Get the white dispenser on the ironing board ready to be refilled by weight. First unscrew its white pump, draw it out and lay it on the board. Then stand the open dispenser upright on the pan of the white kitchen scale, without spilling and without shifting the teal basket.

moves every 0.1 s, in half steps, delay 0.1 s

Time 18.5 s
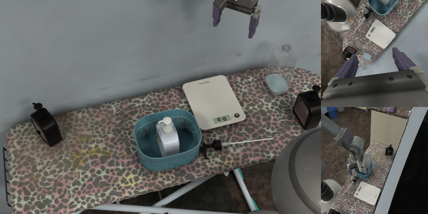C551 R548704483500600500413500549094e584594426

hold
R495502495500502500500
R483508490500504500500
R463520474500512500500
R438532457500518500500
R416544442500528500500
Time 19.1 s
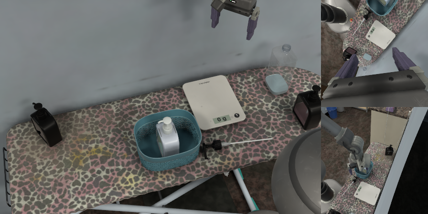C551 R546705481500600500414500550094e583595426

R404550435500536500500
R397552430500542500500
R396554428500546500500
R394554427500548500500
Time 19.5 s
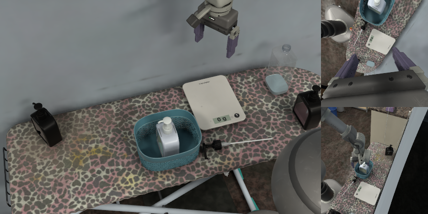C551 R532712472500600500424500565094e574598424

R394554427500548500500
R394558427500548500500
R394566427500548502500
R401580431500548502500
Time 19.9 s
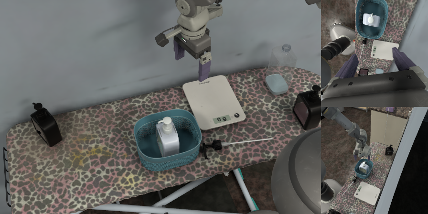C551 R515721460501600500444501583094e561604420

R411596439500550502500
R433606452500548500500
R458610469500548500500
R477606483500544502500
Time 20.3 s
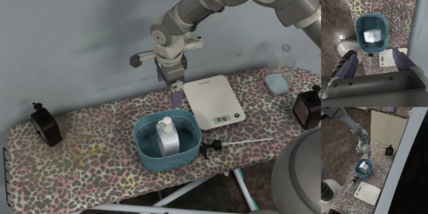C551 R501735450500600500468500595094e547614416

R492600494500538502500
R498584499500530502500
R500564502500520500500
R500540502500512500500
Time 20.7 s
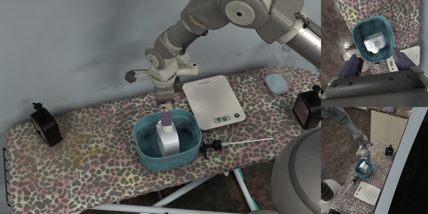C551 R498753448500600500491500600094e538627417

hold
hold
hold
R502502500500500500462
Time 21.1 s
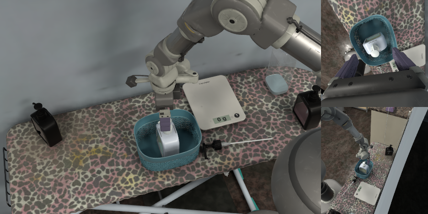C551 R498756448500600500495500600094e537629417

R506510501
R511522502
R511542502
R509562502
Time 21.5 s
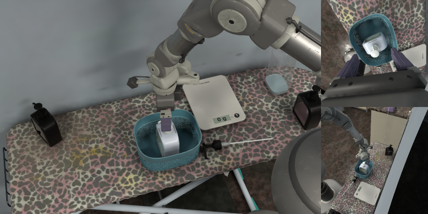C551 R499758448500600500495500600077e537630418

R504576501
R502578501
R500564500
R500546500
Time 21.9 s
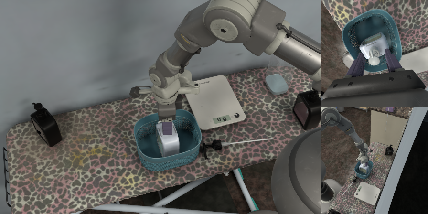C551 R500770448501600500495501600056e534638420

hold
R500512500
hold
R500500500500500502460
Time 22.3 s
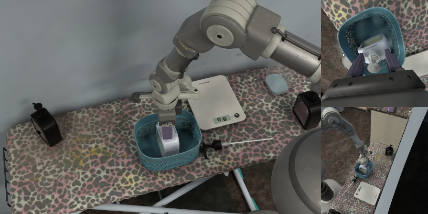C551 R500774448500600500495500600056e532642421

R500500500500500502460
R500498500500500500460
hold
R500498500500500500460
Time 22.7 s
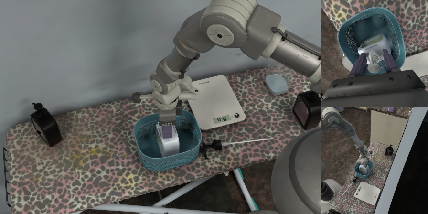C551 R499774448500600500495500600030e532642421

R500500500500500500470
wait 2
R500506500
R500514500
R500520500
R500526500
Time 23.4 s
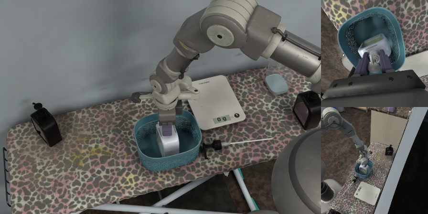C551 R499774448500600500495500600030e532643422

R500526500500492500500
R500526500500480500500
R500526500500458500500
R500526500500438500500
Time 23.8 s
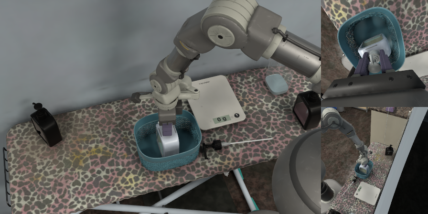C551 R499774448500600500492500600030e532643422

R500526500500416500500
R500526500500398500500
R500524500500380500500
R500524500500368502500
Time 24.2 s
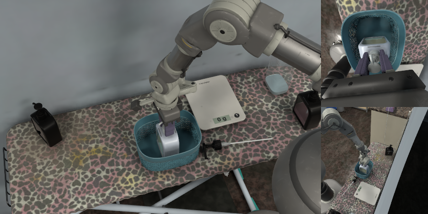C551 R499774448500600500448501586030e534642426

R500522500500360502500
R500520500500356502500
R500518500500354500500e526514549
R500516502500354500500e526516549
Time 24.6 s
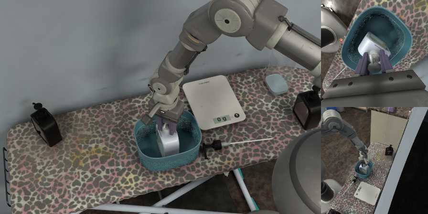C551 R500774448500600500407500537030e537642430

R499516502498354500500
R499514502498354500500
R499512502498354500500
R498510500499354502500
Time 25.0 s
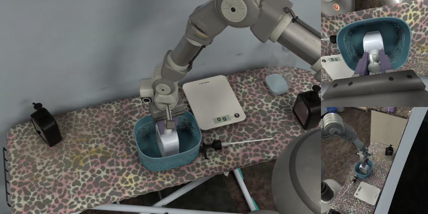C551 R500774448501600500413501451030e542643439

R498510500499354502500
R498510500498354500500
R498510500498354500500
R498510500498354500500
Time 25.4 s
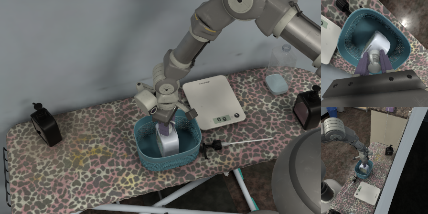C551 R500774448500600501465501406030e546645444

R498510500498354500500
R500510498498354500500
R500510498498354500500
R500510498498354500500
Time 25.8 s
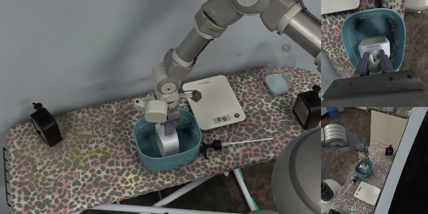C551 R500774448500600501542500409030e551648451

R500510498500354498500
R500510498500354498500e526540533
R501510498500354498500e526540531
R501510498500354500500
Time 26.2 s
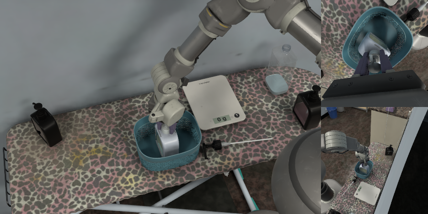C551 R499774448500600500594500466030e555652456

R501510498500354500500
R501510498500354500500
R501510498500364498500
R501508498502378500500
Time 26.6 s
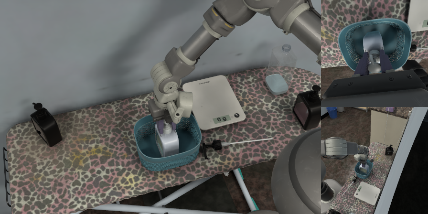C551 R499774448499600500590501543030e559656460

R503504497502406500500
R504500499502432500540
R504498499500460500540
R502498500500480500540
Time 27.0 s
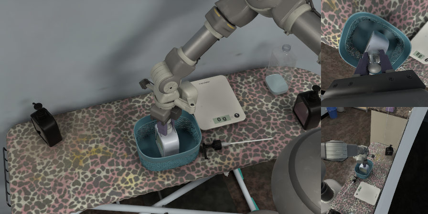C551 R499773448500600500550500587030e561658462

R500498500500492500536
hold
hold
hold
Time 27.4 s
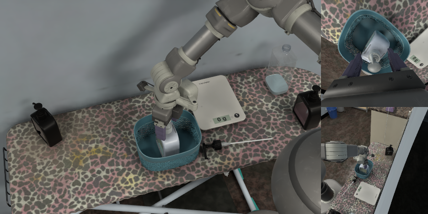C551 R500773448500600500545500589070e561658462

hold
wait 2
R500500500500524500500
R500500500500550500500e495498497
R500500500500584500500
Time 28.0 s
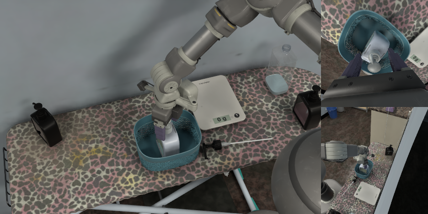C551 R500773448500600500550500587072e561658462

R500500500500608500500
R500500500500628500500
R500500500500638500500
R500498500500644500500e481478482
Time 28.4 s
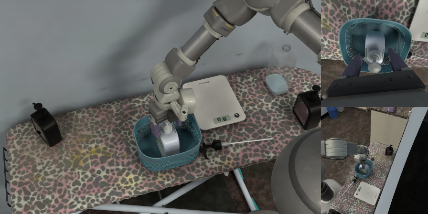C551 R500773448500600500589500545072e559656460

R500498500500646500500
R500500500498648500500
R500500500498648500500
R500500500498648500500
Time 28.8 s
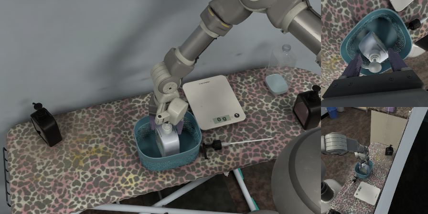C551 R499773448500600500595500467072e556652457

R500498500500648500500
R500498500500648500500
R500498498500646500500
R500498500500646500500
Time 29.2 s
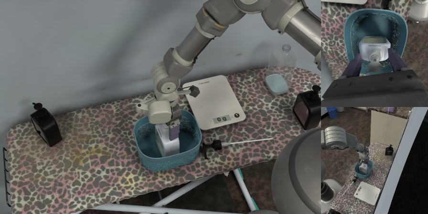C551 R500773448500600500541500409072e552648452

R500500500500646500500
R500500500502646500500
R500500500502648500500
R500498500502648500500
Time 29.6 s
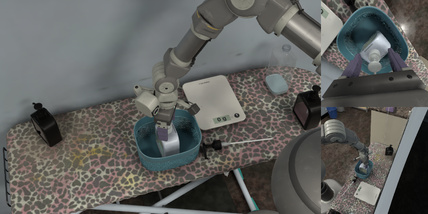C551 R500773448500600499463500407072e547645446

R500498500502648500500e474484459
R500498500502646500500
R500500500502646500500
R500500502502646500500
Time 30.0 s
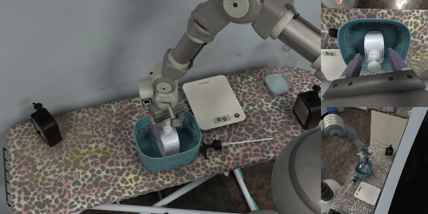C551 R500773448500600500407500463072e543642439

R500498500502646500500
R500498500500646500500
R498498500500646500500
R498500500500646500500
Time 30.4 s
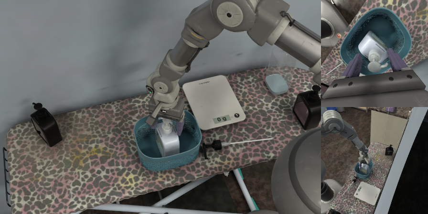C551 R500773448500600499409500542072e538641432

R500500502502646500500
R500500500501642498500
R500500500501636498500
R500500500500618498500
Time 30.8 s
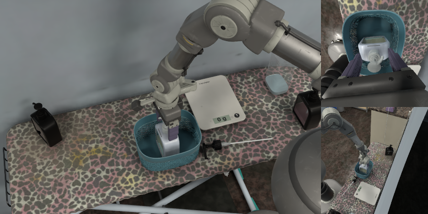C551 R500773448500600500475500597072e533641423

R500500500500596500500
R500498500500560500500
R500498500500532500500
hold
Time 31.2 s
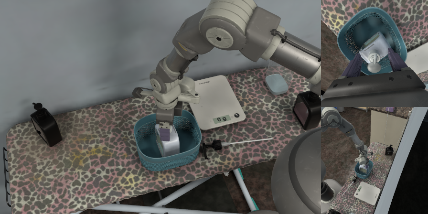C551 R500773448500600500516500599072e532642420

R500500500500502500460
R500500500500500500460
R500500500500498500460
hold
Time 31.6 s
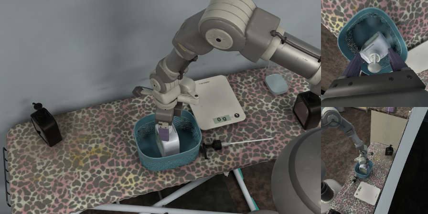C551 R499773448500600500519500598064e531642419

R500500500500500500460
R500500500500500500460
R500500500500500500490
R500500500500500500490
R500500500500500500490
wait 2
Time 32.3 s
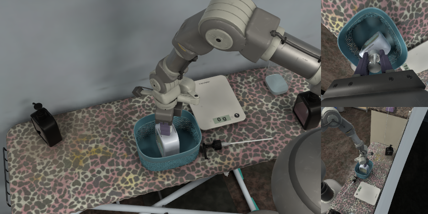C551 R499773448500600500519500598030e531642419

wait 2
R500504500500486500500
R500508500500470500500
R502510500500440500500e511504528
R502510500500414500500
R502510500500388500500
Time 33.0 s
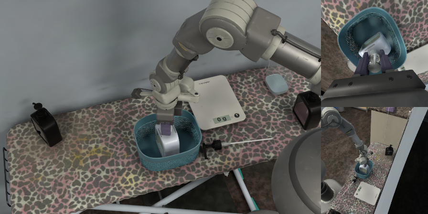C551 R499773448500600500506500600030e532642420

R500510500500374500500
R500510500500364500500
R500510502500360500500
R500510502500358500500
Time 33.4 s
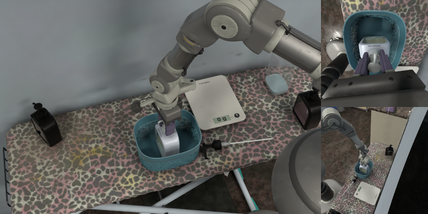C551 R499773448500600500445500584030e535641426

R500510502500358500500
R500510502500358500500
R500510502500358500500
R500510502500358500500
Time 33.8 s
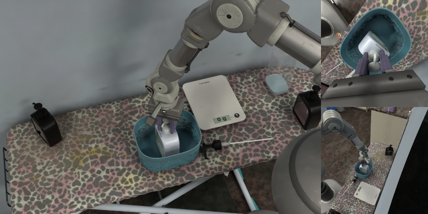C551 R500773448500600500403500522030e538641432

R500510502500358500500e528518549
R500510500500358500500
R500510500498360500500
R500510500498360500500
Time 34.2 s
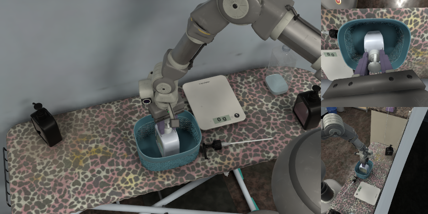C551 R500773448500600500415500448030e543642439

R500510500498358500500
R500510500500358500500
R500510500500358500500
R498508500500358500500
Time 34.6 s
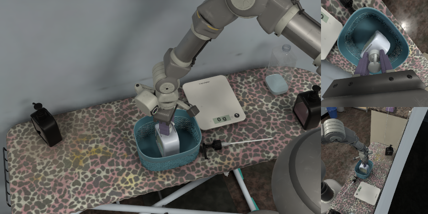C551 R500773448500600500474500403030e547645446

R500508500498360500500
R500506500500366500500
R500504500500378500500
R500502500500398500500
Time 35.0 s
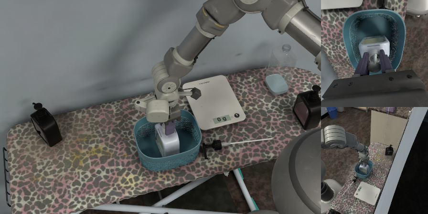C551 R500773448500600500548500412030e552648452

R500498500500422500500
R500486500500448500500
R500472500500466500500
R500444498500472500500
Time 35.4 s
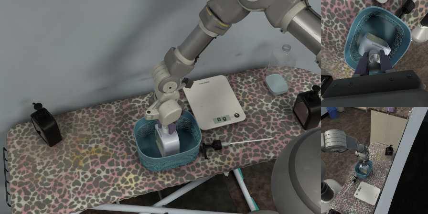C551 R500773448500600500583500444030e555650455

R500420498500468498500e533456508
R500398498500462498500
R500388502500458498500
R500386502500458498500
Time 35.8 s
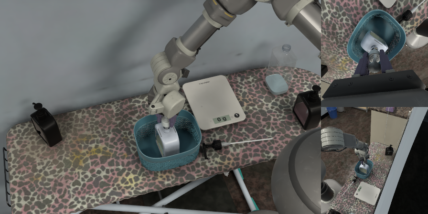C551 R499762448500600500591501460030e559643456

R500392500500460500500
R502412500500468500500
R502436500500476500500
R502464500500486498500
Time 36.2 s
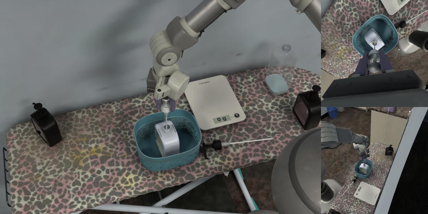C551 R499745448499600500598501480030e566634456

R500482500
hold
hold
hold
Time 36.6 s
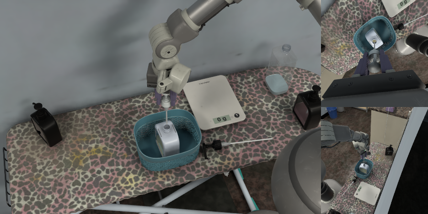C551 R500740448500600500599500487030e567632456

hold
R491502496502498500507
R477506489506496501500
R452512481514490499500
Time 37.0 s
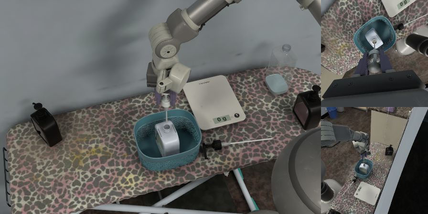C551 R499740448500600500599500487030e567632456

R427516472522484499500
R407520465533478498507
R394522460539472499500
R387522459546468501500
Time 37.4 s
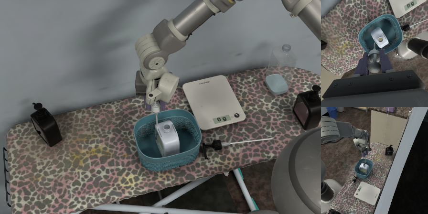C551 R490743445501600510600500494030e557634450

R383522458550466502500
R382526456551464506500e398550395
R380534457551464508500
R383554458550462511500
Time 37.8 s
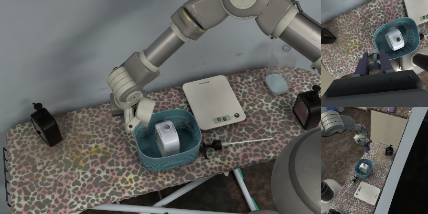C551 R473746438497594533599500511030e540640434

R390576461550462512500
R408594467549462515500
R428602476550462519500
R454604489548462521500
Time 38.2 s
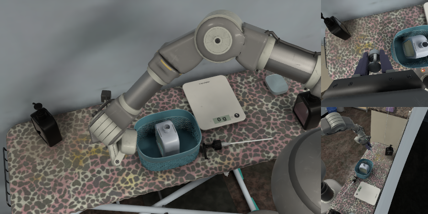C551 R454759431481580557595499532030e525658413

R472604494546462522500
R485602497540466521500
R491602498536470520500e493610452
R495596497527476518500
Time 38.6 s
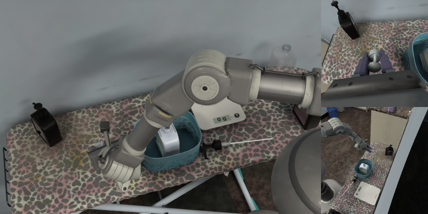C551 R449775431461561569587500549030e521674403

R499588496520480514500
R502572493513486509500
R504558493
R506548492
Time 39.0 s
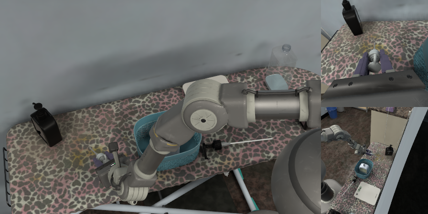C551 R448787430451551571582500557030e522686399

R506542492
R507540494500500500507
R507538494
R505530495
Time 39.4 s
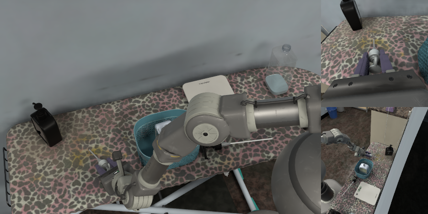C551 R449794429449549571581500559031e523694397

R505524495498500499514
R503514497498500499513
hold
hold
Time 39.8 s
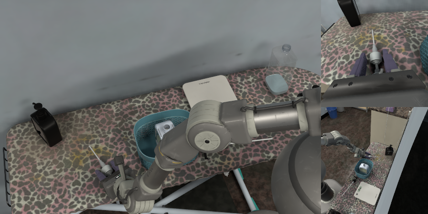C551 R450799428449549571581500559045e524698396

hold
hold
hold
R500486500
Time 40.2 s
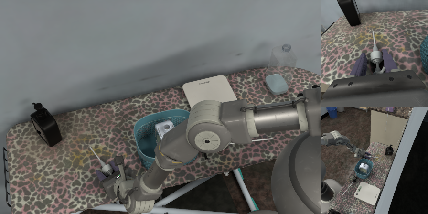C551 R450799428449549571581500559044e524698396

R500470500
R500438500495502497500
R502412500490504492538
R504390499478508485500e487358546
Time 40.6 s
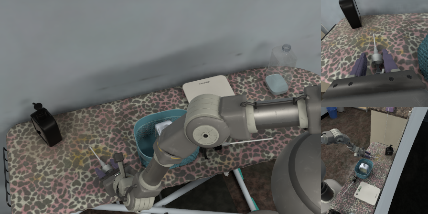C551 R450793428449550570581500558044e523694396

R513380501468510479500
R533376510458514473500
R557378521452516471500
R585396535447516468500
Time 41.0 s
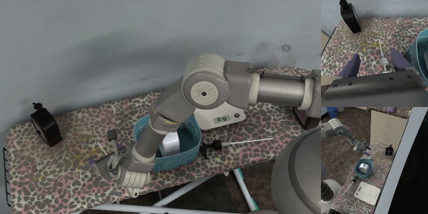C551 R454773429462569561585500553082e523663408

R607420544443516469500e574368626
R621454551443518469500e586404634
R626478554442518471500
R628494553440518473500
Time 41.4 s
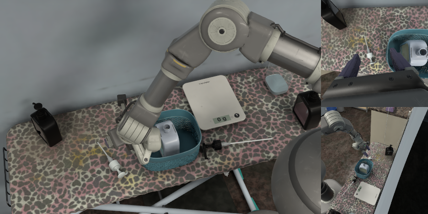C551 R471763436480589540589500545082e535645428

R628500553441518475500
R623502550443516477500
R615502548450514481500
R594502539459510485500
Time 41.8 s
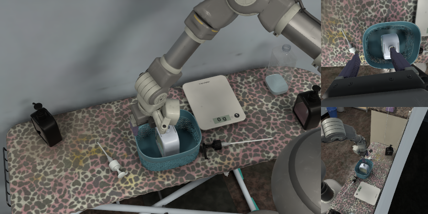C551 R491763445495599513593500537082e551644449

R569500529471508491500
R541500515
hold
hold
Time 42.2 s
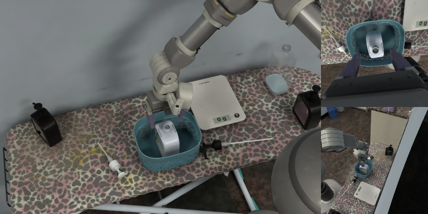C551 R499763448499600501594500534082e559645456

hold
hold
R500512500500500498496
R500528500
R500556500
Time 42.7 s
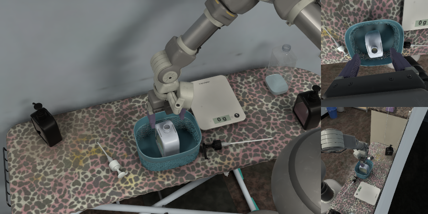C551 R500764449500600500594500534082e559645457

R500580500
R500598500
R501602498
R501584498
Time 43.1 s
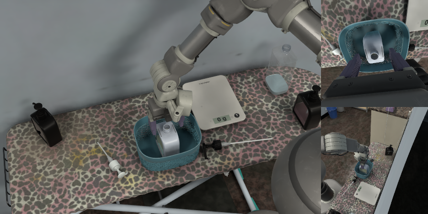C551 R499774449501600500594499534078e556654457

R502560500500500502500
R500534500
hold
hold
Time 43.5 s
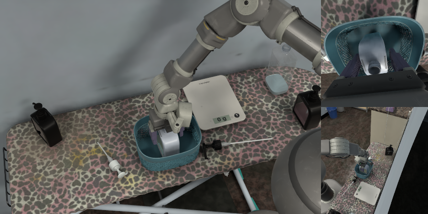C551 R500786448500600500594500534078e553662456

R500500500500500500460
R500500500500500500460
R500498500500500500460
hold
hold
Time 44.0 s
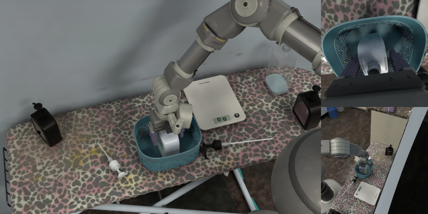C551 R500787448500600500594500534078e553663456

R500500500500500500460
R500500500500500500490
R500500500500500500490
R500500500500500500490
hold
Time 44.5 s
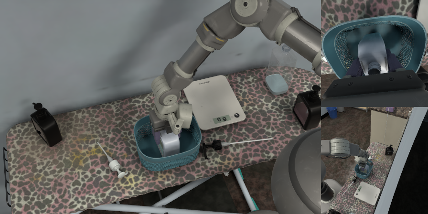C551 R500786448500600500594500534058e553663456

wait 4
R500488500e510492506
R500470500
R500440500
R500412500
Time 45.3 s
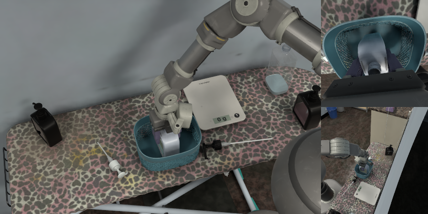C551 R500784448500600500594500534058e554660457

R500390500
R500378502
R509380510500506500500
R517392520500516500500
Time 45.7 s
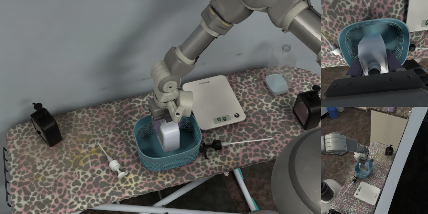C551 R500770449500600500594500534058e558650457

R536420545500534500500
R553448567500550498500
R569472590498568499500
R580488602500582500500
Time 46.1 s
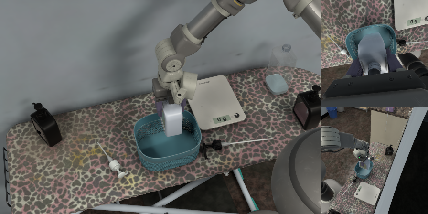C551 R505755456500600500599500516058e567638459

R586494609500590500500
R587498611500592500500
R587498613500594500500
R587500613500594500500
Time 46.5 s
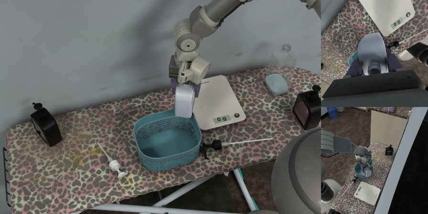C551 R516754471500600500597500474058e575635462

R587502611502594500500e557502521
R584508607502592500500e551510523
R576530595502590500500e536524522
R562550578502584500500e517536520
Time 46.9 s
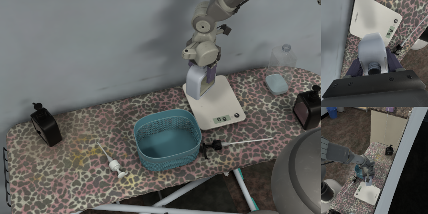C551 R529755488500600500571500430058e584636466

R544572553502572500500e496552519
R524580531502556500500e485556516
R512570514500536502500e480548511
R503552503e483538508
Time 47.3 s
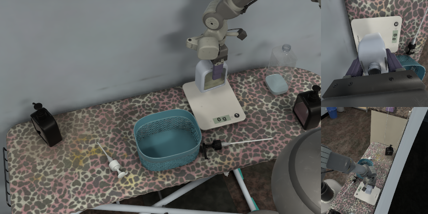C551 R538766499501600500533500406058e584645470

R500530502
R500514498500502500500
hold
hold
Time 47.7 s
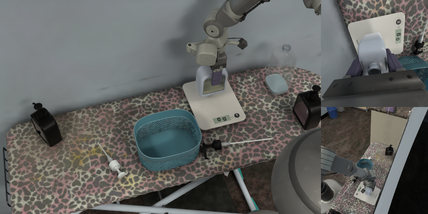C551 R538771500500600500528500404058e583647470

hold
R505508503
R510518506
R514534507
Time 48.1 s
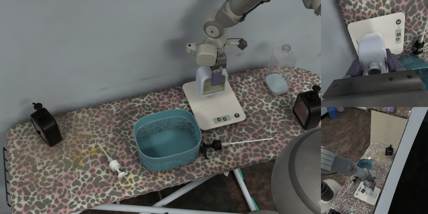C551 R538772500500600500528500404058e583649470

R512548507
R507550504
R504544501
R500530502
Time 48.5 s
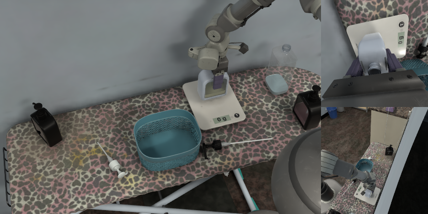C551 R540779501500600500528500404058e583653471

R500518500500500500536
R500508500
hold
hold
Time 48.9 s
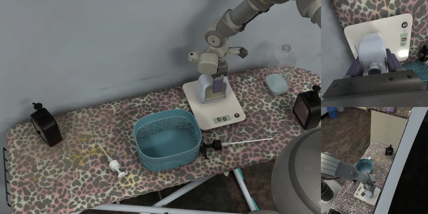C551 R540783501500600500528500404058e582657472

hold
hold
hold
hold
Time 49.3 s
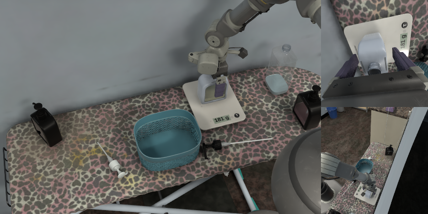C551 R540783501500600500528500404094e582657472

R500490500
R500476500
R500448500
R500424500
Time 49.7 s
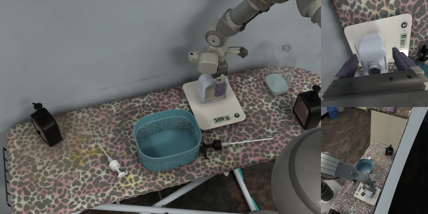C551 R540782501500600500528500404094e582656472

R500404500
R501392498
R506388490
R512390481
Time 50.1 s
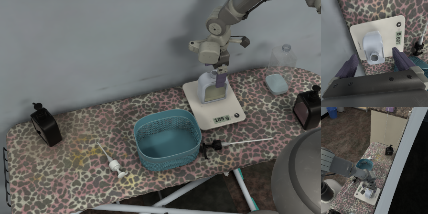C551 R540768501500600500528500404094e585645470

R524404461
R532424447
R534450444
R528472452
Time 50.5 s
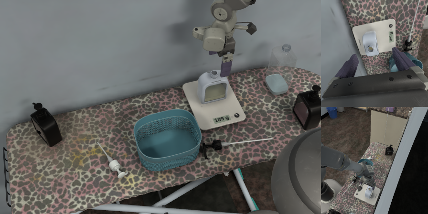C551 R543753496500600500528500404094e590630465

R517488469
hold
hold
hold
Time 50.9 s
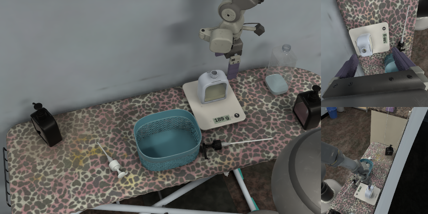C551 R547749490500600500528500404094e592624462

hold
hold
hold
hold
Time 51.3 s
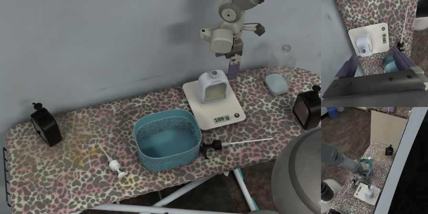C551 R547749490500600500528500404094e592625462

hold
hold
hold
hold
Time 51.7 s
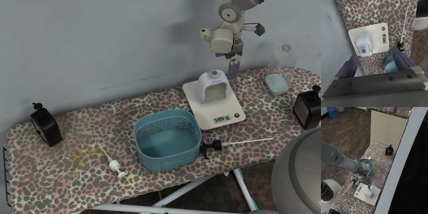C551 R547749490500600500528500404094e592625462

done
